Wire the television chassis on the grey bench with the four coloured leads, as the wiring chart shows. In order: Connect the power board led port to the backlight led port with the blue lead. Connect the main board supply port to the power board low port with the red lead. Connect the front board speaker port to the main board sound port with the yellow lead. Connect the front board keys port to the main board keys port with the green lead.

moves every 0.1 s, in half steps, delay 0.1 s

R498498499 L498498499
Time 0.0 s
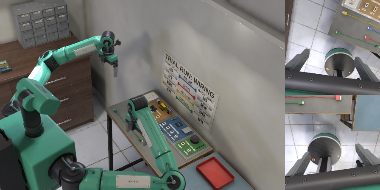C540 R498802532500600500568500427110e535788456 L456792650500600500568500427110e372776648

B503501498
B512503494
R500500500 B524505489
L503504503 B535507484
B543509479
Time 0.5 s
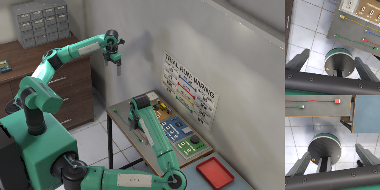C540 R503802534500600500566500425110e537788458 L464792654500600500566500425110e378776652

B548510477
B549510477
B546510478
B540509480
B532507484
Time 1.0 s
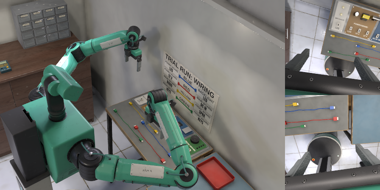C540 R522803545500600500560500420110e549788466 L493792668500600500560500420110e406776673

B522505489
B510502495
hold
hold
hold
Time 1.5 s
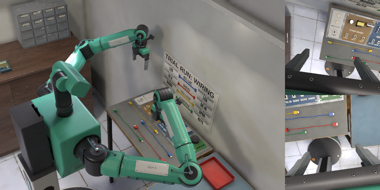C540 R527802547500600500558500418110e554787468 L501792670500600500558500418110e418776680

hold
L501500503
R496498499
R490498498501502503500 L495496496
R482500502504506508500
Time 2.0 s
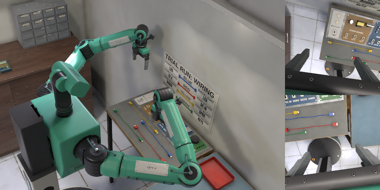C540 R527802548500600500558500418110e554788468 L502792671500600500558500418110e418776680

R476504508505508515500e500502494
R468504512506512519500e499498491 Le503500499
R459502513506516524500e501502492
R450498514508520531500e499506491
R445494516508524537500e499504487
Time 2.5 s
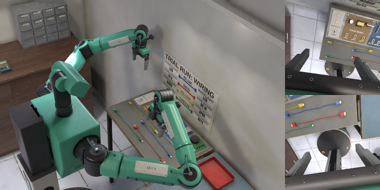C540 R519803551483598506547514413110e553788467 L502792671500600500558500418110e417776680

R438490518506528543500e499504487
R432480522503534550500e497502484
R429470525501538556500e498504482
R431460526496542563500e496504482
R434448529490546569500e497506480
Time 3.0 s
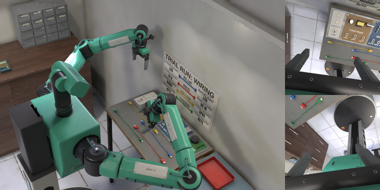C540 R502799557446581520507528404110e552788462 L502792671500600500558500418110e417776680

R443434532483550575500e496504477
R455422537478552582500e496504477
R470412540472554588500e494506476
R492406546465556594500e493506474
R517406551461554601500e493506474
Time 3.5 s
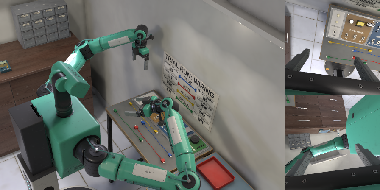C540 R490779567417534543451491413110e551788456 L502792671500600500558500418110e418776680

R544412555454554607500e492506476
R573422557450552612500e492508476
R596438559451550614500e492506476
R611464558455548609500e495504485
R621488559460548603500e498502493
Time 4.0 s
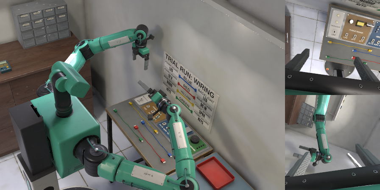C540 R508759582440483578471413459110e548789449 L502792671500600500558500418110e418776680

R623516560462550591500e502502505
R617544558463550576500e506498513 Le503498499
R605572550459548564500e508498518
R594598539451546559500e509496522 Le503496499
R581616523448544555500e509494522 Le503500499
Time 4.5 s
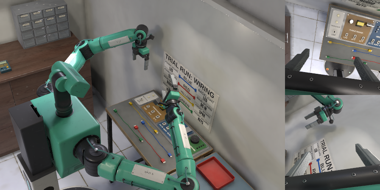C540 R540770597494491599533406493110e549788450 L502792671500600500558500418110e417776680

R564628506444540548500e509492522 Le503502499
R550630491441536538500e506492524
R537626475440530531500e507490522
R525616462440526525500e507488522
R514606450439522520500e506484524
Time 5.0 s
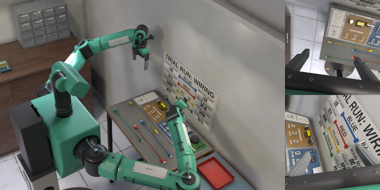C540 R555804595521545587568430521110e550786455 L502792671500600500558500418110e417776680

R505596440440518518500e506486525
R498582437443512517500e506488525
R490568435447508517500e505492521
R484556432449506517500
R480546433451504516500
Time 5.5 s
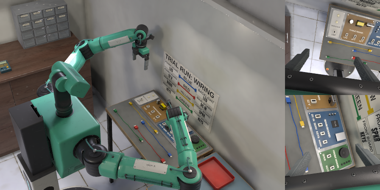C540 R555828579518586548582460541110e551783459 L502792671500600500558500418110e417776680

R479534437457502514500
R479526441462500511500
R481516448466500511500
R483510453471500510500
R485506460475498510500 L498498499
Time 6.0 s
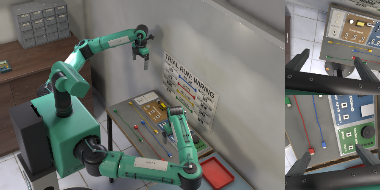C540 R550836563507599514586487550110e552781462 L502792671500600500558500418110e417776680

R486504469480498508500
R489500477485498505500
R493500485490500503500
R495500492495500502500
R497498497
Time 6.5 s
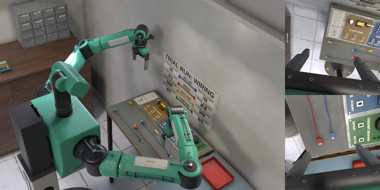C540 R547837556501600499586500552110e552780464 L502792671500600500558500418110e417776680

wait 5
R496498499
hold
hold
hold
hold
L500498496498500499500
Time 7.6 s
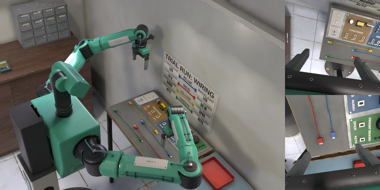C540 R547837556500600499586500552110e552780464 L502792671500600500558500418110e417776680

L502500490496498499500
L504502482493496495500
L507504475489494494500e500500500
L509504469485492494500e500498500
L512504462483488494500e500498500
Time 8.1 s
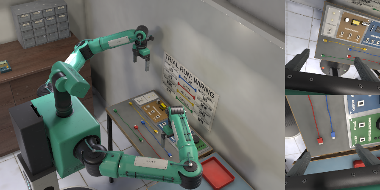C540 R547837556500600499586500552110e552780464 L503793666503600493561493421110e417776680

L514506452479486494500e496496500
L514502445472484494500e496496500
L516498440468480495500e500498500
R498496499 L517496432463476497500e500498500
L515492425460472500500e493498502
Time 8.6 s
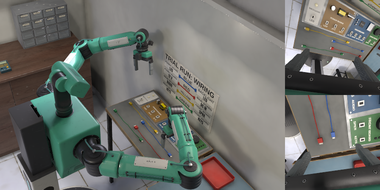C540 R547837556500600499586500552110e552780464 L508794652510595470571472436110e416775680

L515486420454468502500e493494502
L513478418449466507500e493494502
L515470418444462513500e493498502
L516462421439458520500e493498502
L516454427435456525500e490498503
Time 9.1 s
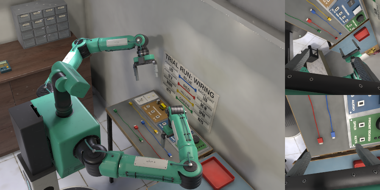C540 R547837556500600499586500552110e552780464 L512789630519574435589459479110e413773681

L520448435431454532500e490498503
L525442445425452541500e490498503
L530440460421452547500e486498503
L534440476419452553500e486498503
L540444496418452561500e486500503
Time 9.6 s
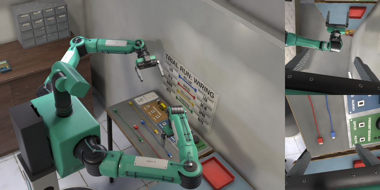C540 R547837556500600499586500552110e552780464 L520775616535530411593502538110e410771682

L546454513414452566500e486500503
L552468532410452571500e486498503
L557482547409452573500e489498502
L565498556412450570500e500500500
L573518557422448561500e507500498
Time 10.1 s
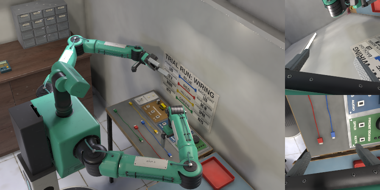C540 R547837556500600499586500552110e552780464 L534766623568494427542585532110e406770682

L573534550441448551500e518502496
L564548541457450546500e528504493
L552560532466452545500
L540576525472456547500e535510492
L525586520478458549500e533506491
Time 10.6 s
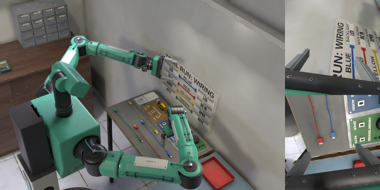C540 R547837556500600499586500552110e552780464 L552779636594507467490599492110e410770681

L507596511481462553500e531502490
L492600505482466555500e531504490
L476602495484470556500e532502488
L462598488488474555500e532504488
L451592482490476556500e530500488
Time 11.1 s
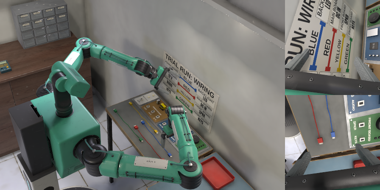C540 R547837556500600499586500552110e552780464 L551806637586551492450580466110e418771679

L442584479493480555500e528502489
L432576475493484553500e528504489
R498498499 L429566474495486554500e525504490
L426556475497490550500e526502488
L427546473498494546500e523504489
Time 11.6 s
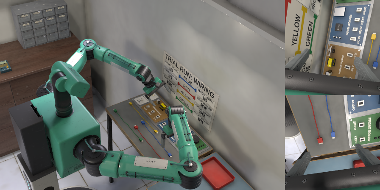C540 R547837556500600499586500552110e552780464 L534827631551586500425545452110e424772676

L428536476499494542500e521504491
L432528477501496539500e520510492
L437520479499498536500
L445514482499498532500
L454508485501500526500
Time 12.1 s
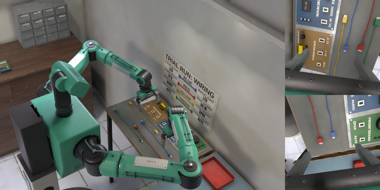C540 R547837556500600499586500552110e552780464 L516836625516599500416514448110e428773675

L462504488501500522500
L467502490500500517500
L477502494500500511500e508506496
L484500496502502507500e504512500
Le504510500
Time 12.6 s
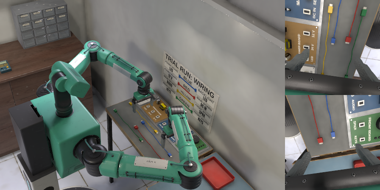C540 R547837556500600499586500552110e552780464 L508838622500600501414501448110e430773673

hold
hold
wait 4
L496496500
hold
hold
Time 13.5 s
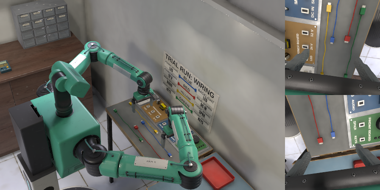C540 R547837556500600499586500552110e552780464 L507837622499600502414500449110e431773673

R498502499499500497460 L499504497509500505460
R498508499499500497460 L499512497519498511460
R498518499500500500460 L502524494526498516460
R498526499500500500460 L503532492530500517460
R498530499500500500471 L501538492531500520467e569492446
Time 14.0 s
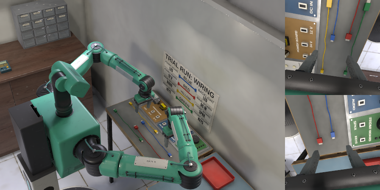C540 R547839556501600498586500552058e552781464 L507840622492599514415500448062e438772669

R496530500 L499538491533500521500e568498444
R496530499 L499538491534500519500e569512440
R498530499 L500540494534500519500e565520441
R498530499 L501538498532500518500e561518437
R496530500 L498534499531500520500e557508433
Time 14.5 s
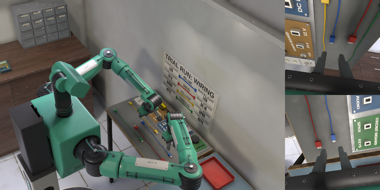C540 R547848556501600498586500552029e553784464 L508851620474587542415500448029e455773654

R497522501 L496526500528500517500e550496433
R497512501 L496514500523500513500e536498447
L497504501
hold
L497498501500500500500
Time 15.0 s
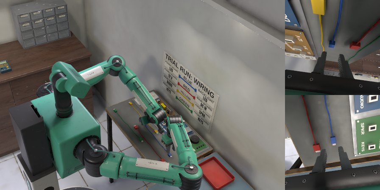C540 R547854556501600498586500552029e553787465 L508858620463571560415500448029e466773640

R498498499
L498502499500502500496
L500518504
R497498501 L503532510
L503532510502500501500
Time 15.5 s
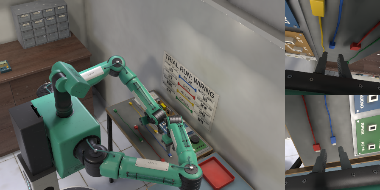C540 R547854556501600498586500552029e553787465 L508859620463571560414500448025e466775640

L500524504
L498514499
L496506499
hold
L497500501500500500475
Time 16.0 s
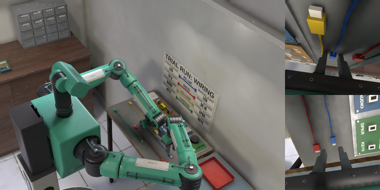C540 R547854556501600498586500552029e553787465 L509865621463570561414500448025e468779639

hold
hold
hold
R497498501499500497500 L498498499497500497500
R497498501490500492500 L498494499488500491500
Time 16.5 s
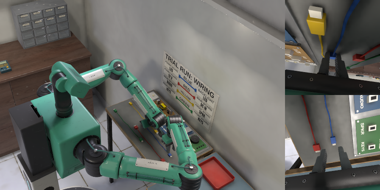C540 R547854556501600498586500552029e553787465 L509865621463570561414500448014e468779639

R497500501481500489500 L498490499479500488500
R496502505474500484500 L498488499472500483500e466484545
R497506508468500482500 L499488497469500480500
R497506508469500480500 L499488497467500479500
R496506505469500480500 L499490497466500481500
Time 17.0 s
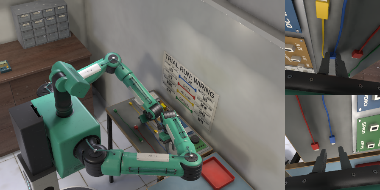C540 R547855557514596477586500552029e555785478 L509863621474587543414500449014e460776649

R497504503469502480500e497486584 L499494497466500481500
R498506506469500480500e493480589 L499498497467500479500
R497506508469500480500e487472593 L499500497467500479500
R496506505468500482500e482468589 L500500496467500479500
R499504504472500483500e480476584 L499500497470500483500
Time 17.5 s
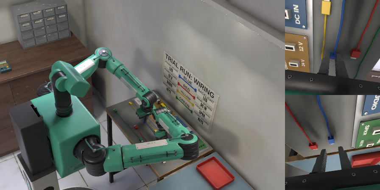C540 R547858558530581450586500552029e553780500 L510863620492599514414500449014e445778664

R499502502478500485500 L499496497476500485500
R498500499486500491500 L500498496486500491500
hold
hold
hold
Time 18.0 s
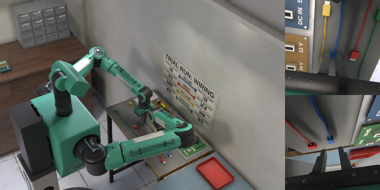C540 R547858559537570439586500551029e550777513 L510863619501600499414500449014e436782671

hold
R497516501500500500496
R497530501e498516512
R497530501
R497522501502500501500
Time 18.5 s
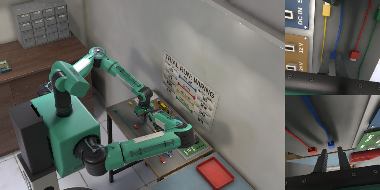C540 R546862559537570439586500551025e550778514 L510863619501600499414500449014e436782671

R496512499
R499504497
L498498499
R498500499
R498500499500500500475
R498498499
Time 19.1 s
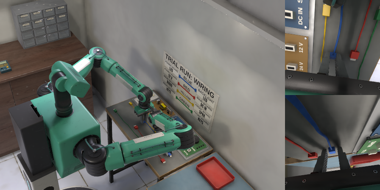C540 R546865559536571440586500551025e550780515 L510863619501600499414500449014e436782671

hold
hold
R498496499502500501500 L498496499498500499500
R496486505509500505500 L497486501495500496500
R491472514519500511500 L493476506491500495500
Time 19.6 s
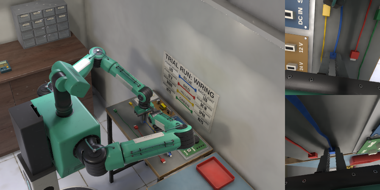C540 R546865559536571440586500551014e550780515 L510862619501600499414500449014e436782671

R478458530526500516500 L488464515488498493500
R465450549529500519500 L483456522484498490500e445492529
R456448567529500519500e498482499 L481456529484500490500
R451450576532500518500e495482507 L477462534484500492500
R450466578532500518500 L474476535484500492500
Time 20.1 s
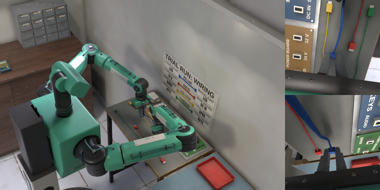C540 R540854570525588459586500552014e551775509 L507853624508599487415500448014e424780678

R451484576531498520500 L474488535484500490500
R451494574531498520500 L477496534486500491500
R453498570531500520500 L477498532486498491500
R453500570531500520500e500526513 L477498534486498491500
R453500570532500518500e498528516 L475498533484500490500
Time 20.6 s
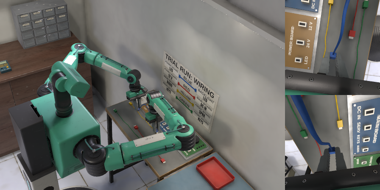C540 R527849591508599486585501552014e551778512 L501850634517595473415500448014e406785684

R452500572532500518500e496530516 L476500536484500492500
R453500574531500520500e496534516 L480500537484500492500e454520509
R465500583531500520500 L492498544486500491500
R481498593534500519500 L504496553486498491500
R495504600534500519500 L518502562484498490500
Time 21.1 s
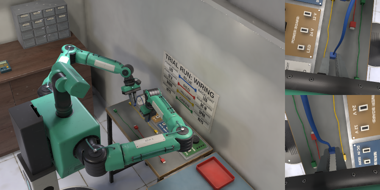C540 R515849612490598514585501553014e550786517 L496850645525588460415500447014e392789687

R509502608532500518500e484546537 L529498571484500490500
R514502612532500518500 L535500573486500491500
R515502610534500519500 L536502569486498491500
R512510594532500518500 L531508556486498491500
R508514576532500518500 L520514544486498491500
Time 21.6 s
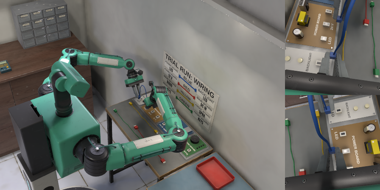C540 R516850642473587542585501553014e545799527 L503851664532579448415499447014e393796686

R505514544530500517500 L512514526488498491500
R504512518525502513500 L507510511490500492500
R503508503514502507500 L502506501e511510498
R501506498506500502500 L499504497498500499500e507502498
R499502497 Le509502499
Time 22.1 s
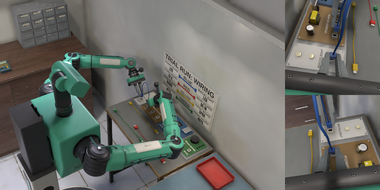C540 R518853654462571560585500553014e542813528 L507854672538571440415500447014e395802685

hold
hold
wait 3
R501498496 L500498496
hold
hold
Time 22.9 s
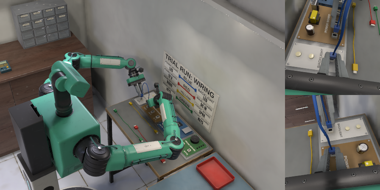C540 R518854654462571560585500553014e542814527 L507855671538571440416499446014e395801685

hold
R499506497 L500504496
R497516497 L498512495
R496518499e495506507 L497516497
R496516499 L499514497
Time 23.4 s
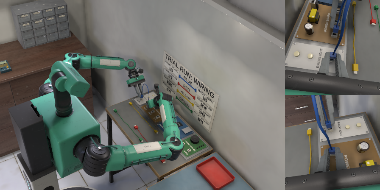C540 R518856654462571560585500553014e541815527 L507857671537571440416499446014e395802685

R497514497 L501516498
R498518495 L501518496
R497522497 L500522496
R497526497 L500524496
L500520496
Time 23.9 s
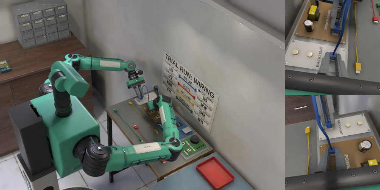C540 R517859654463570561585499553014e541816527 L507859671538570440416500446014e396804685

hold
R497514497 L500514496
R499508497 L501508496
R499502497 L501504496
R499498497 L501500496e506492500
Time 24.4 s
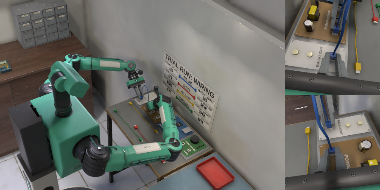C540 R517859654462570561585500553014e541817527 L507859671538570439416499446014e396805685

R499496497 L501498496
hold
hold
hold
R499496497500500500515 L501498496501500498515
hold
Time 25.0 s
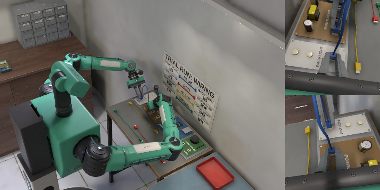C540 R517859654462571560585500553014e541816528 L507859671537571440415499447014e396803685

hold
hold
R500498496
R504490489 L493490506504500501500
R509482482498500499500 L489478513507500505500
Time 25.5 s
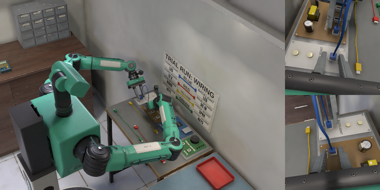C540 R518859654462571560585500553029e541816528 L507859671538571440415500447029e396803685

R508474473493500495500 L483470513514500509500
R500470466488500491500 L475468506522500515500
R485472454486500491500e517458483 L464472482528500517500
R472478436486500493500e521458472 L458480457528500517500
R472486415486500493500 L459486438528500517500
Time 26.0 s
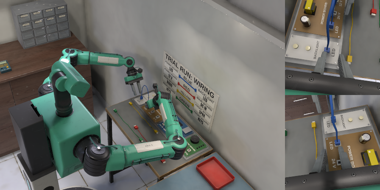C540 R517852645467578553585500553029e545808523 L500853671529584454416500446029e392795686

R478492398486500491505 L461490426527500519505e501462503
R483496391486500491500 L461494420527500519500e509460499
R482496387486500493500 L460496417528502517500
R480498386484500492500 L460500419527502519500
R481498384484498492500 L463500420525500518500
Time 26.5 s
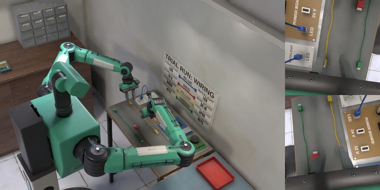C540 R511851617474586543585500552034e552800506 L489851651515597478415501447034e391785687

R486500388486498493500e511472436 L471500423525500518500
R494502395486500493500e508474437 L479500430527500519500e573470486
R512502409484500492500 L496498441528500517500e589470479
R529500417484500492500 L512496451528502517500e600470471
R539502423486500493500 L522498459527502519500
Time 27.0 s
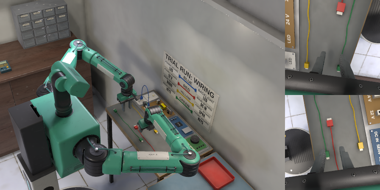C540 R510851589481593531585500552034e555793488 L484851633499600504415501447034e407777683

R545500425486500493500 L525498460525500518500
R547498426484500490500 L525498460526500516500
R544498427484500490500 L523498461528500517500
R543500429486500491500e495484449 L523502461528500517500
R545502431486500493500 L525506460526500516500
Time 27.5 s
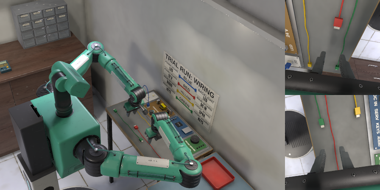C540 R523851569489598518585500552034e554789472 L491851623483594529415501447034e435772671

R545506431484500492500 L523514461526500516500
R545510431484500490500 L520520463527500519500
R541512434486500491500 L521522465527502519500e579512418
R535510440486500491500e491494467 L521520467526502516500e574500410
R523506460488500491500 L513514477523500513500e557490421
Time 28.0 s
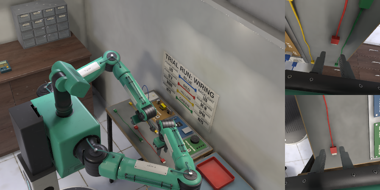C540 R535854550497600505585500552034e551787458 L498856612468579552415500448034e458773651

R512502479489500494500 L505508487520500509500e539496442
R503500492493500495500 L501504496511500506500e519504471
R498498499
L497498501
hold
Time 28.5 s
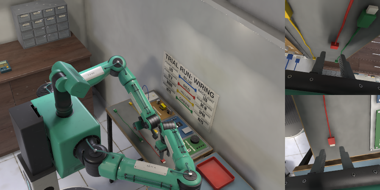C540 R538855546501600499585500552034e551786456 L500858610463570561415500448034e467772638

hold
hold
L497500503
R495500502 L496500505
hold
hold
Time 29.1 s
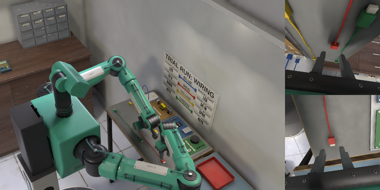C540 R538855546501600499585500552034e551786456 L499858610463571560415500448034e467772638

R497498501
hold
L496506500500500500496
L496522500
L496530500
L497526501
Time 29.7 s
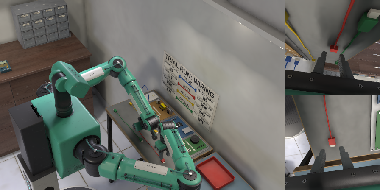C540 R538855546501600499585500552034e551786456 L499862610463570560415500448030e467774638

L497518501
L496510500
hold
L498500499
L498498499498500499470
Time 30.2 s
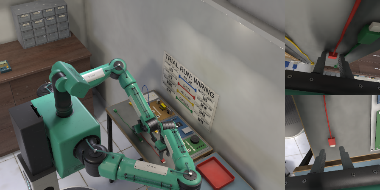C540 R538855546501600499585500552034e551786456 L499865611463570561415500448030e468777638

hold
hold
hold
R497498501498500499500
R497498501491500495500 L498496499492500493500
R497498501481500489500 L499492497481500487500
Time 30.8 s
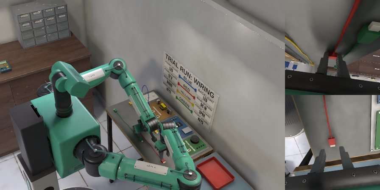C540 R538855546501600498585500552034e551786457 L499865610463571560415500448019e468777638

R494500504474500484500 L498488499472500483500
R494502504471500481500 L498488499468500482500e455488558
R497504503469500480500 L498488499467500479500e451488559
R499504504467500479500 L499490497467500479500e449498558
R496504505467500479500 L500492496467500479500e447508557
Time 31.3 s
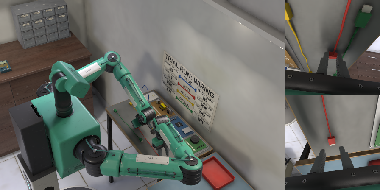C540 R537856547515596475585500552034e554783473 L499863610476588540415500448019e458774651

R494502504469500480500e498480591 L499498497467500479500e446516555
R494502504468500482500e492460597 L499498497467500479500
R497502503468500482500e484448601 L499498497467500479500
R497502503473500481500 L499498497470500483500
R497500501476500485500e483482575 L500498496474500484500
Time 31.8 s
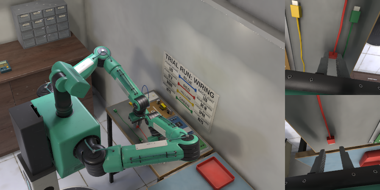C540 R537858548531580448585501552034e553775499 L500862609494599511415500448019e442777667

R498502499484500490500 L500498496484500490500
L501498498495500496500
R499500497
hold
hold
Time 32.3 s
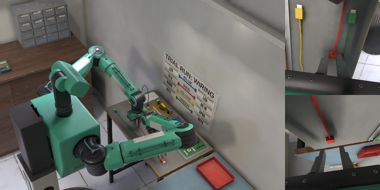C540 R537858548537570439586500552034e551773509 L500862608501600498415500448019e435780672

hold
R496516499499498502496
R494532500
R494532500
R496522500
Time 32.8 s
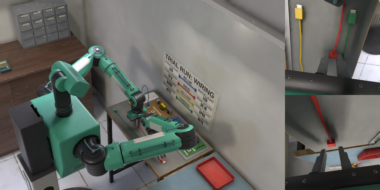C540 R536862549537570439585501553030e551775510 L500862609501600499415500448019e435780672

R498512499
hold
R499500497
R498500499502500501470
hold
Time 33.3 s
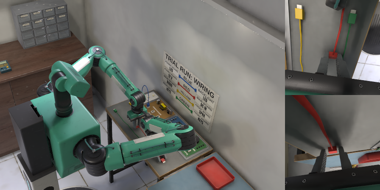C540 R536865549537571439585501553030e551778511 L500862609501600499415500448019e435780671

hold
hold
R498496499
R497484501511500506500 L498488499495500496500
R493472506521500512500e508476456 L498478499489500494500
R485460518528500517500e505468451 L496466499486500493500
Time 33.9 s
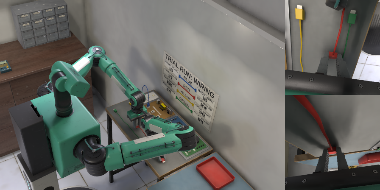C540 R536864549535573442585501553019e551777508 L500861609502600497415501448019e434780672

R477450532531500520500e505476451 L496460500484500490500
R472448541533500521500e505482453 L497458503483500489500
R470450547535500521500 L497460501483500489500
R469466548534500523500 L497474503484500490500
R471482549532500523500 L500486504484500490500
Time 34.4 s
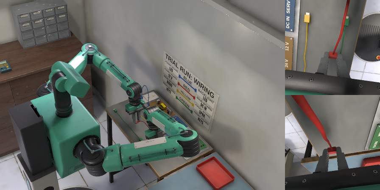C540 R530852558521592467585500553019e553770495 L499852609511598483415500448019e424780678

R481494553533500521500 L506496507483500489500
R493498559533500521500 L514500514483498489500
R507500569535500521500 L528500521484498490500e479522509
R519502575535500521500 L543500529484500490500e490522505
R530502581535500521500 L553502536483500489500e500526500
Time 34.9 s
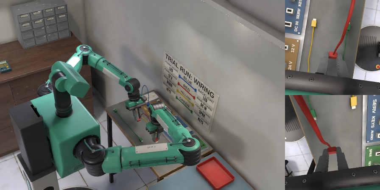C540 R527849574501600497585501553019e554776489 L503850612520593468415500447019e416786681

R532502586535500521500 L559504543483500489500
R531500588535500521500e501542513 L561498544485500488500
R530500588535500521500 L561498542485498488500
R530500586534500519500 L562498540484498490500
R529504583534502519500 L558500539484500490500
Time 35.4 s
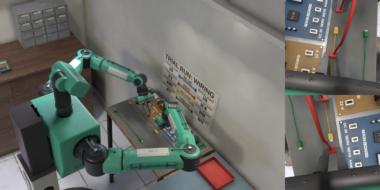C540 R535850598480594528584502554019e555787490 L519851624529584454415500447019e416794681

R522512572535502521500 L548508533485500488500
R513518556535500521500 L534516523485498488500
R507516532532500518500e494560493 L519514511484498490500e505532493
R503512514526500516500 L508508503488500491500
R500508504516500510500 L502504501493500495500
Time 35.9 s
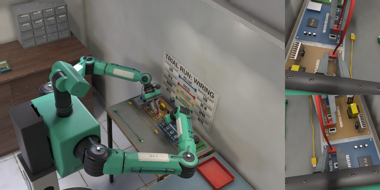C540 R541853615464576554584501554019e554803492 L531853631536573442415500447019e419803679

R497506501 L500504500
hold
hold
hold
hold
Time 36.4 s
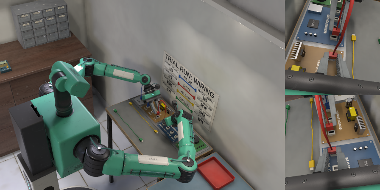C540 R541854616461571559584501554019e553807490 L532855632537571440415500447019e419806679

hold
R499498497
L499498497
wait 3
R498504499 L499502497
R497510501501502498500 L499508497
R499514502 L501512498
R501516503 L500514500
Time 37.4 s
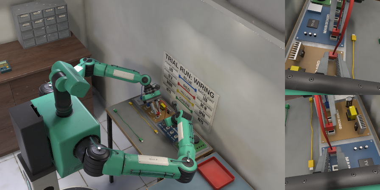C540 R541856616462571559584500554019e553808490 L532856631537571440415500447019e419806678

R499516502 L498514499
R498518499 L498516499
R498524499 L498520499
R498526499 L498524499
R498520499
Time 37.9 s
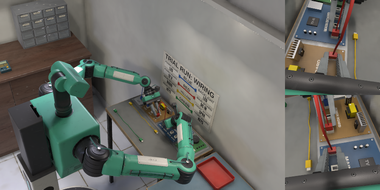C540 R542859616462570560585500553019e552810491 L532858631538570440415500447019e419808678

hold
R498514499 L499510497
R498508499 L499504497
R498502499 L499498497
R498498499 L498494499
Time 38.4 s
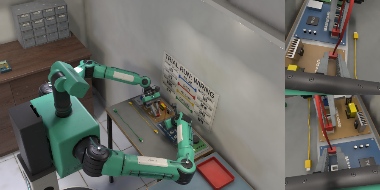C540 R542859616462570561585500553019e552811491 L532859631538570439415500447019e419809678

R498496499
hold
hold
hold
L498498499
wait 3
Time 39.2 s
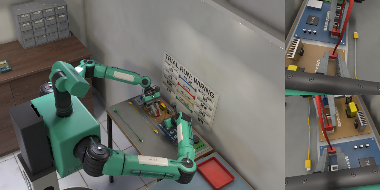C540 R542859616462571559585500553019e552810491 L532859631537571440415500447019e419808678

hold
hold
hold
hold
R498496499500500500515 L498498499500500500515
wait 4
R502494494 L495492502502500501500
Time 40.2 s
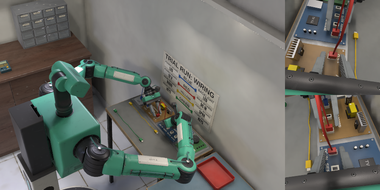C540 R542859616462571559585500553034e552810491 L532859632537571440415500447034e419808678

R505486487498500499500 L492480510506500502500
R506476479493500495500 L486470514514500507500
R503468474488500491500 L477466515524500515500
R490468471484498490500 L464470506529500519500
R471476470484498490500 L451478495531500520500
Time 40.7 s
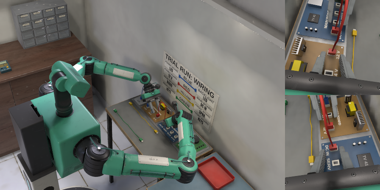C540 R543854612465575556585500553034e553805489 L529854634533579448415500447034e419801679

R456482469485500488500e503484499 L436484494533500521500e496438505
R450488469483500489495e504460501 L426488498533500521495e490438503
R453494470483500489500e504452506 L427492507532500523500
R462496475483498489500e502466511 L432498516532500523500
R475500480483498489500e501474522 L447500523533500521500
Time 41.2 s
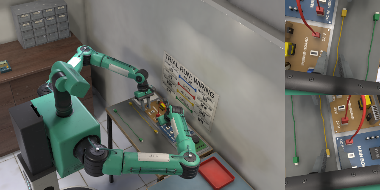C540 R533850604473586544584500554029e555795488 L512850635516595474416500446029e417785681

R489498490484500490500 L461500530533500521500
R496498494484500490500 L470498536532500523500
R498498495483500489500 L474496537532500523500e531468486
R499498497483498489500 L474498535533500521500e534466483
R499496497484498490500 L475500538531500520500
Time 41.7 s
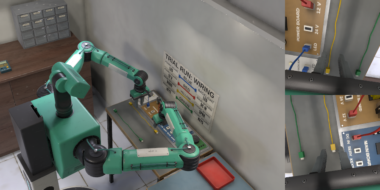C540 R529850601481594529584500554029e554787494 L502850643497600504416500446029e420776679

R500502496484500490500 L475502538531500520500
R501500498483500487500 L475504540533500521500
R499504497483500487500 L473512539533500521500
R499510497484500490500 L473518539533500521500
R499512497484500490500 L474522537533500521500
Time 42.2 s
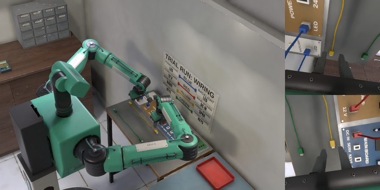C540 R530851601491599514584500555029e553782503 L495852654479592534416500446029e427771675

R499512497483500489500 L476524536533500521500
R499510497484500490500 L481520527529500519500e543506475
R498506499488500491500 L488512515526500516500
R499502497492500493500 L493504506517500511500
L496500500507500505500
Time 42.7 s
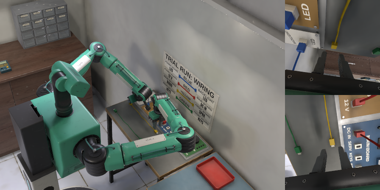C540 R530854601500600500584500555029e551780512 L490858663464574557416500446029e437772669

hold
hold
L499502497500500500496
L499516497500498500500
L496530499
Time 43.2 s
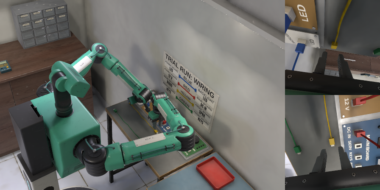C540 R530854601501600499584500555029e550780513 L490859663462571559416500446025e439773668

L496530500
L496524499502500501500
L498514499
L500504500500500500500
hold
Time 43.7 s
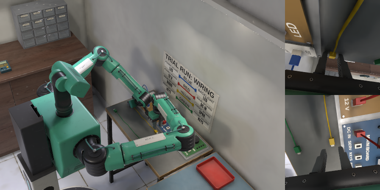C540 R530854601501600499584500555029e551780513 L489865663461570560416500445025e440778668

L499498497
L499498497500500500475
hold
hold
hold
R498500499498500499500 L498498499498500499500
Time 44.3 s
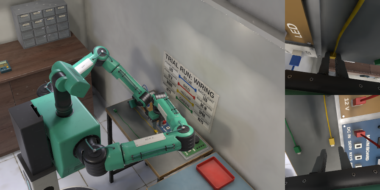C540 R530854601501600499584500555029e551780513 L489865663461571559416500445014e440778668

R498500499489500494500 L499494497489500494500
R497502501481500487500 L499492497480500486500
R495504502475498482500 L498488499473500481500e451488529
R495504502471500481500 L498488499470500478500
R497504501469500480500 L501488496468500477500
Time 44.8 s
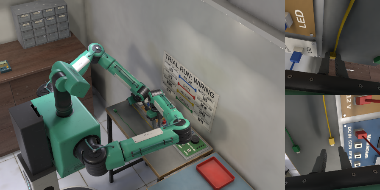C540 R529855601511598484583500555029e547778521 L489864663469583547416500445014e433776672

R497504501469500480500 L501490498467500479500
R497506501469500480500 L501494496469500480500
R497506501470500478500e457504571 L502498494470500478500
R497506501470500478500 L502498494468500477500
R496504500469500480500 L500498494467500479500
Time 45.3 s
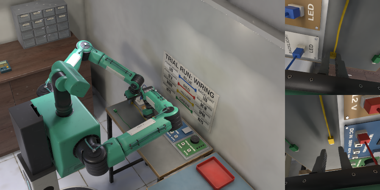C540 R529857602528585456584500555029e537777540 L490862662488597519416500445014e416777681

R496504499473500481500 L500498494471500481500
R498500499478498483500 L501498496478500485500
R501498498486498491500 L501496496486500491500
R499500497
hold
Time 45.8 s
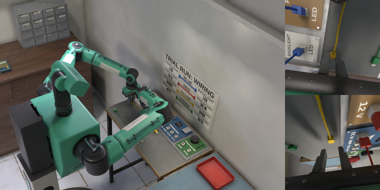C540 R529858603539570440583501555029e528780553 L490862662501600498416500445014e403782685

hold
hold
R498514499502502501496e493506508
R498530499e493518508 Le507498498
R501532498
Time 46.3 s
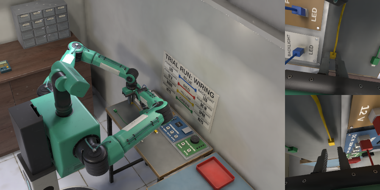C540 R528861603538571441584500554025e527781553 L490862662501600499416500445014e403782685

R501524496
R501512498503500499500
R499504497
hold
hold
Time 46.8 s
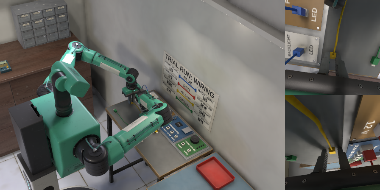C540 R528865603538571441584500554025e527784554 L490862662501600499416500445014e403782685

R499498497500500500475
hold
hold
hold
R501496496502500501500
R502486494511500506500 L503488492495500496500
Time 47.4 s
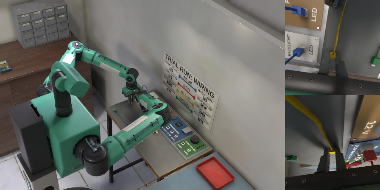C540 R528865603538571441584500554014e527784554 L490862662501600499416500445014e403782685

R503470491520500514500 L509476482489500494500
R509456480527500519500 L523464461486500491500
R516450469533502521500 L537458439484500490500
R520450463532502523500e561462399 L548456422484500490500e536494490
R523454460532500523500e555468392 L553458415484500490500e543492488
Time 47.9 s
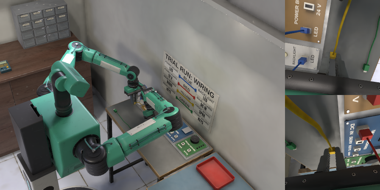C540 R531856598527587460584499554014e538777539 L496855652508599488416500445014e403782685

R523468460533500521500 L553470413483500487500e547502488
R522484459533502521500 L553486413483500489500e550514486
R523494460532500523500 L553494413483500489500e553516483
R525498462532500523500 L553498413484500490500
R526498463532500523500 L555498416485500488500
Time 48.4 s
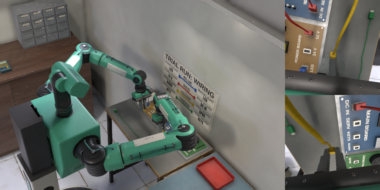C540 R537850588508599489584500554014e551774508 L511850629517595473416499445014e416782681

R526498465533500521500e517528391 L558498419483500487500
R533500468533500521500e509530395 L564500424483500487500
R542498473533500521500 L573500429483500487500
R553500479532500523500 L582502439483500489500
R561496486534500523500 L592500447485500488500e572536454
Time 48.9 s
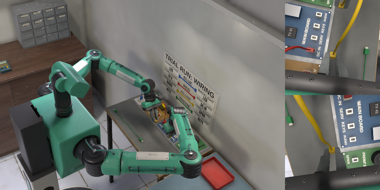C540 R547850579488597520584500554014e554782479 L530850608526587458416500446014e431789674

R565498490535502521500 L596502448485500488500e569536451
R564502489533502521500 L595502450483500487500e567542446
R555510490533500521500 L581508453483500487500e555548450
R541514492534500519500 L563512461485500488500e539542459
R521518495530500517500 L537516475485500488500
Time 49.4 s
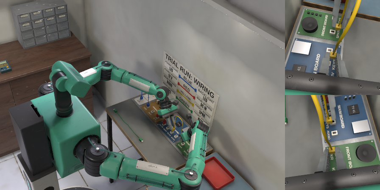C540 R564852576469582548584500554014e552793463 L554852594534577446416499446014e449799661

R507508498524502515500 L514508490488500491500
R499504502514502509500 L500504500493498495500
R497504501506500502500 L496504500
hold
hold
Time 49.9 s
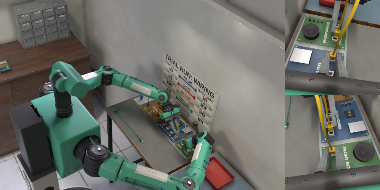C540 R567854576462570560585500553014e550802458 L558854592538571441416500446014e450806659

hold
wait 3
R496498500 L496498500
R495498502 L495498502
hold
hold
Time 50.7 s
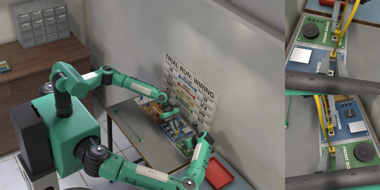C540 R566855576462570560585500553014e550802458 L558854592538571441416500446014e450806659

hold
R500504500 L496502499501502498500
R499510502 L496508499
R499514504 L496514499
R499514504 L496516499
R497514501 L496516499
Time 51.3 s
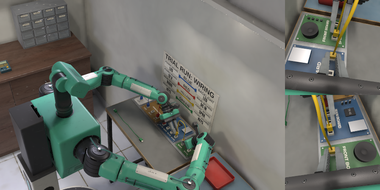C540 R567857576462570560585500553014e550804459 L557856592538571441415500447014e450807659

R496518500 L496516500
R496524500e502506511 L497522501
R497524501 L497524501499500502500
R497518501 L497518501
hold
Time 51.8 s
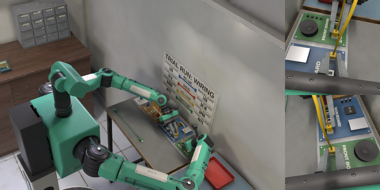C540 R567859576462569561585499553014e550804459 L557859591539570440416501446014e450810658

R497512501 L497512501
R497506501 L498506499
R499502502 L498500499
R499498502 L496498499
R499496502 L496496499
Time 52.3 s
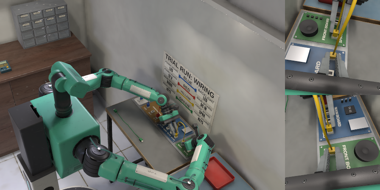C540 R567859576462570561585500553014e550805459 L557859591538570440416500446014e450810658

hold
hold
R497498501500500500500
hold
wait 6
R497498501500500500515 L498496499500500500515
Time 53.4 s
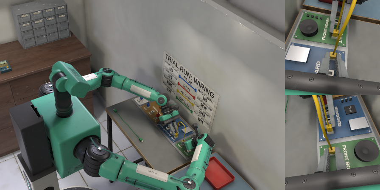C540 R567859577462570560584500554014e550804459 L557859591538571441416500446014e450809658

hold
hold
hold
R499496497 L495496502
R503488491499500497500 L492488510504500501500
R506478485495500496500 L488480515509500505500
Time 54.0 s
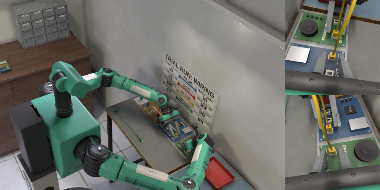C540 R567859576461570560584501554029e550804459 L557858591538571441416500446029e450809658

R504470478490500492500 L479470516517500511500
R495470473486500491500 L467468514525500518500
R469474474484500490500 L446470508530500522500
R441480480483498487500 L425480506532500523500e497422509
R422484491483498487500e500470494 L404486522533500521500e478426520
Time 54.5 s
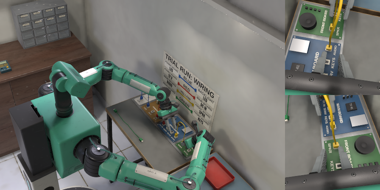C540 R565853571467578553584500553029e550798455 L550852595528585455416500446029e450795660

R413486498483500489500e502468505 L389490536533500521500e468432524
R414492502483500489500e505476515 L383494540530500522500
R414498502484498490500e507484522 L383498540530500522500
R415502500484498490500e509484529 L383498540532500523500
R413502498483498489500e511482534 L381500539532500523500
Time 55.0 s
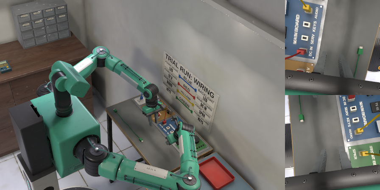C540 R543851570475588540584499554029e550791455 L521850603511598483416500446029e442776667

R412500497483500489500e511482540 L380498541532500523500
R414498502484500490500e512480549 L383496544532500523500
R420498509484498490500 L389498546532500524500
R431502515483498489500 L396502551532498524500
R450502526483498489500 L415506562532498523500
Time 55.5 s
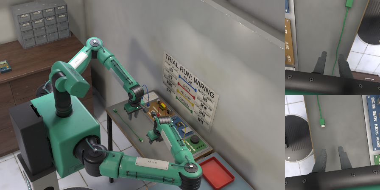C540 R521851570485595526584499555029e553785467 L490849615492599513416500445029e433764670

R466502534483498489500 L431510571532500523500
R474506537484500490500 L442516577532500523500e499492497
R476508536484500490500 L446524578532500523500e503496497
R477510534484500490500 L451526576532500523500e514504492
R478512530484500490500 L457524570530500522500
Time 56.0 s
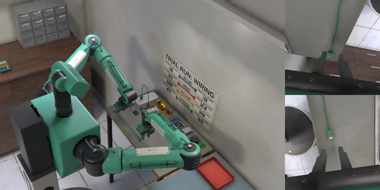C540 R511853579494599510583499556029e554782491 L472853634473587541417500444029e431761670

R484510520486498491500 L470516547527500519500
R490504509488498491500 L483510522522500515500
L493504506514500509500
hold
R498498499
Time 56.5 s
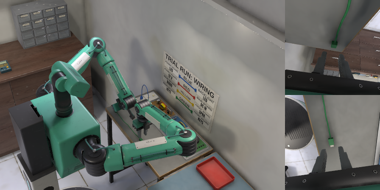C540 R508855584501600498583500556029e552780506 L466858646461571559417500444029e436762667

hold
hold
hold
R501500498 L501498498
R501500496 L501500496
hold
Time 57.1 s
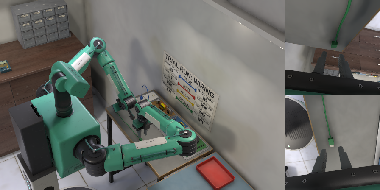C540 R508855584501600499583500556029e552780506 L466858645460571559417500444029e436763667

hold
hold
L495516502500498500496
L494532504
L497532503
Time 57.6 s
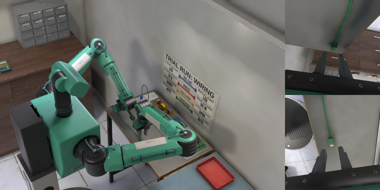C540 R508855584501600499583500556029e552780506 L465860646460571558418500443025e437764667

L498524499
L499512497
L499506497
hold
hold
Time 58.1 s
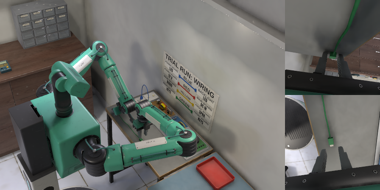C540 R508855584501600499583500556029e552780506 L465865646460571558418500443025e439768667

L498498499501500498475
hold
L498498499500500500500
hold
R498500499498500499500 L498498499498500499500
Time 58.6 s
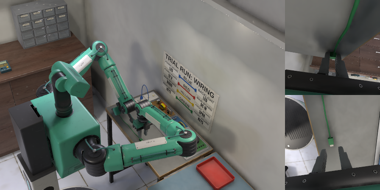C540 R508855584501600499583500556029e552780506 L465865646460571558418500443014e438768667

R498500499490500492500 L499494497490500492500
R497500501481500487500e486482550 L499490497481500487500
R494500504475500482500 L498490499473500481500
R495502502472500479500 L501490498470500478500e414516549
R493504502470500478500 L501488496468500477500e408524547
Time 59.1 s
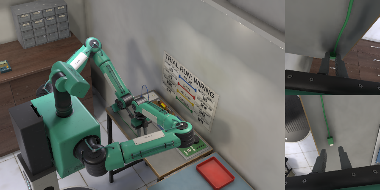C540 R508856584512598484583500556029e549777515 L466864646469583546417500444014e429766673

R493504502469500480500 L501490496468500477500
R496502500469500480500 L502492494470500478500
R496502500470500478500 L500496494470500478500
R496504500470500478500e453496574 L500498494468500477500
R495504502472500479500e451488569 L500500494468500477500
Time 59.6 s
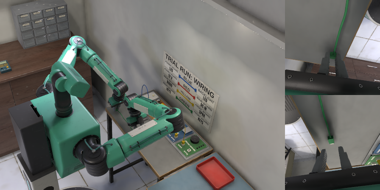C540 R506857585530585456583500556029e540775536 L466862645487597519417500444014e405771683

R496502500475500482500e449482564 L500498494473500481500
R496500499478500485500 L502496494476500485500
R499498497486500491500 L501496496486500491500
hold
hold
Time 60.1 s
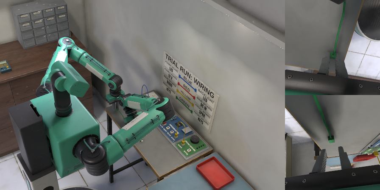C540 R506858586540570441583500556029e529773550 L466862644501600499417500444014e389776686

hold
hold
R500516500502498501496
R500534500
R500534500e494520511
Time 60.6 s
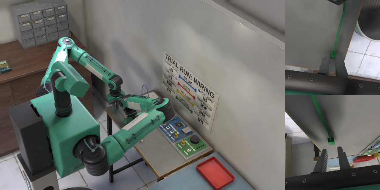C540 R506860586540571442582500557025e529774551 L466862644501600499418500443014e388776686

R498524499
R498512499
R501506498
hold
hold
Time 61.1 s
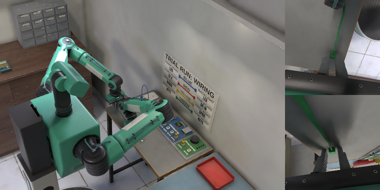C540 R506865586540571442582500557025e528777552 L466862644501600499418500443014e389776686

R499498497500500500475
hold
hold
hold
R500496496502500501500 L501496496499500497500
R501486492512500507500 L505488493495500496500
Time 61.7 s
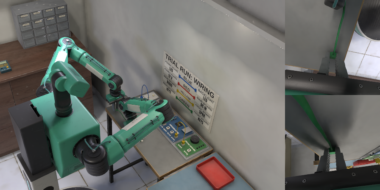C540 R506865586540571442582500557014e528777552 L466862644501600499418500443014e389776686

R504474489521500512500 L507478486489500494500
R513460475527500519500 L519468465486500491500
R520450463530500522500 L531462445484502490500
R527446457532502523500 L542458432484502490500e533492497
R529450455532502523500 L548462428484500490500e542490496
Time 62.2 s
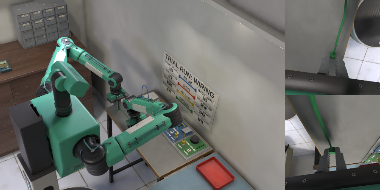C540 R508857582530585458582499557014e539770535 L471856637507599489417500444014e388776686

R537466456532502523500 L560474435483500489500e553496494
R547484460532500523500 L573486446483502487500e560506492
R560496469532500523500 L587494455483502487500e571512488
R574500478532502523500 L600496460483500487500e576520485
R584500486533502521500 L606498462483500487500
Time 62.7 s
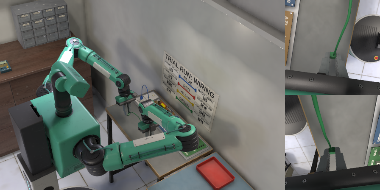C540 R520850571510599486583499556014e552768498 L489850621517595474417500445014e403775684

R591498491533500521500e504534391 L606500462485500488500
R593498492533500521500e498538401 L609502464485500488500
R593500490533502521500e494540412 L611500464483500487500
R591502489533502521500 L609496465483500487500
R591498491535500521500 L604494466483500487500
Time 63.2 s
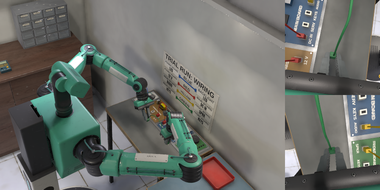C540 R545850568490598517584500555014e553778468 L519851611526588460416499445014e425783678

R589496490533500521500 L602496465485500488500e568542461
R587496489533502521500 L600500466485500488500e567542457
R574500491533502521500 L588506470483500487500e558548458
R557504491533502521500 L571510475483500487500e543548465
R532502495529500519500 L542508485485500488500e520542480
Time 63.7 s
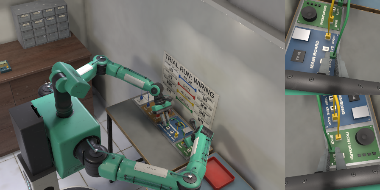C540 R569851565471584546584500554014e550790454 L546851602533578447416499446014e442795667

R513502499524500515500 L515508495489500490500e503542492
R504498501514500507500 L501504503494500493500
R497500501506500502500 L495504502
R496500500
hold
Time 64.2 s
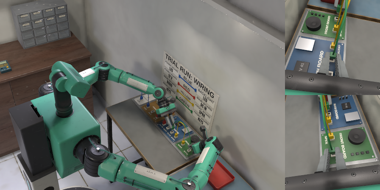C540 R574852564462570560584500554014e549796452 L552853600538570440416500446014e444802665

hold
L497498501
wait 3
R495496502 L496498500
hold
hold
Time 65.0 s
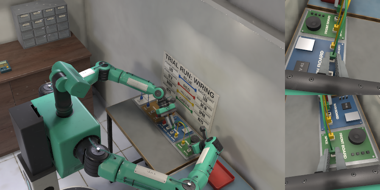C540 R574852565462570560584500554014e549797452 L552853600538571440416500446014e444802665

L497496501
hold
R498502499 L497498501
R498510499 L498502499
R497516501 L496510499
R499518502 L496516500
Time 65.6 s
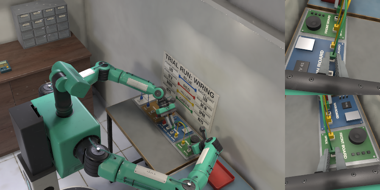C540 R574853565462570560584500554014e549797452 L552853600538571440416500446014e444802665

R499520502 L495518502
R497518501 L497518501
R497516501 L497516501
R496516500 L497516501
R496522500 L497518501
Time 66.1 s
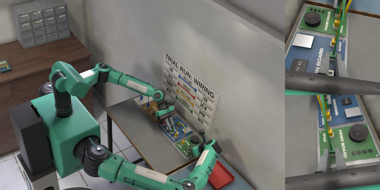C540 R574857565462570561584499554014e549799453 L552858600539570440416501446014e444805664

R497526501 L497524501
R499522502 L497524501
hold
R499516502 L497514501
R499510502 L497510501e505494498
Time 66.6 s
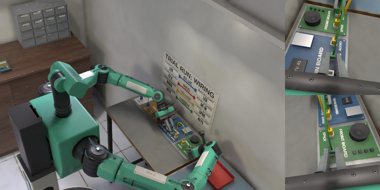C540 R574859565462569561584499554014e549801453 L552859600539569440416501446014e444807664

R497504501 L496504500e504490500
R499498502 L496498499e504490500
R499496502e502492505 L496496499
Re502490505
hold
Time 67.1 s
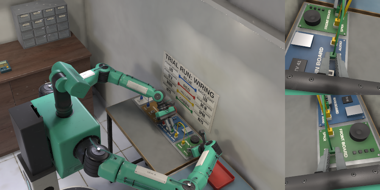C540 R574859565461570560584500554014e549800453 L552859600538571440416500446014e444805664

hold
hold
R497498501500500500500
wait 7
R497498501500500500526 L496496500498500499526
hold
hold
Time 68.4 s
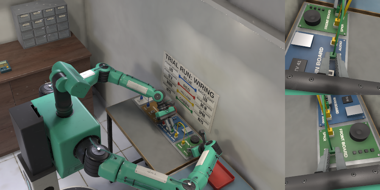C540 R574859565461570560584500554015e549799453 L552859600538571441416500446014e444805664

R496496499
hold
hold
hold
hold
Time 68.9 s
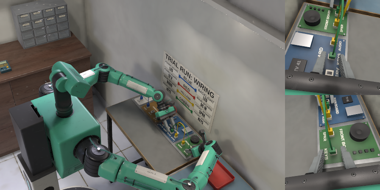C540 R574859565461570560584500554040e549799453 L552859600538570440416500446040e444805664

R500498500 L497496501
R505490493499502497500 L493488508502500501500
R506478485495502496500 L487478517506500502500
R503468475490500492500 L477468515509500505500
R495462468486500491500 L466464507514500509500
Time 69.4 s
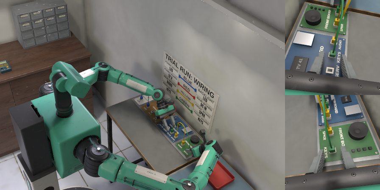C540 R575857563463572559584500554040e549798452 L551857602538572442416500446040e443803666

R470460461484500490500 L451460488516500510500
R442458455484500490500 L437458468516500510500e491432512
R426450451484500490500e480464450 L426452458516502510500e491424507
R424444451484500490500e477464453 L422444456516502510500
R424448453484500490500e477470458 L423448459516500510500e496460500
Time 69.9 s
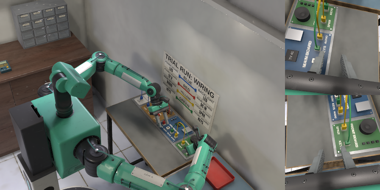C540 R565846552470582548585499553040e544789440 L537846597531582452416501446040e440786669

R427460456484498492500 L429460461515500512500e498440493
R444472467486498493500 L443474468513500511500
R463482478488500493500 L461482477512500509500
R482492491 L480494491
hold
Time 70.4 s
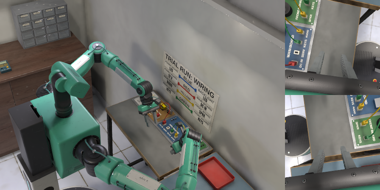C540 R549836542478590537585499553040e539784431 L521837588524590464416500446040e438770668

hold
hold
hold
hold
hold
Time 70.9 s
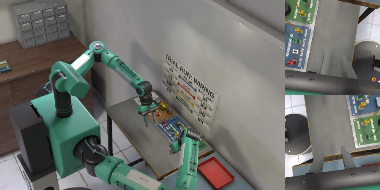C540 R549836542477590536585500553040e539784431 L520836587523590464416500446040e439770668

hold
hold
hold
hold
hold
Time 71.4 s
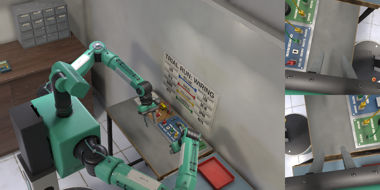C540 R549836542477590536584500553040e539784431 L520836587523590464416500446040e439770668

done
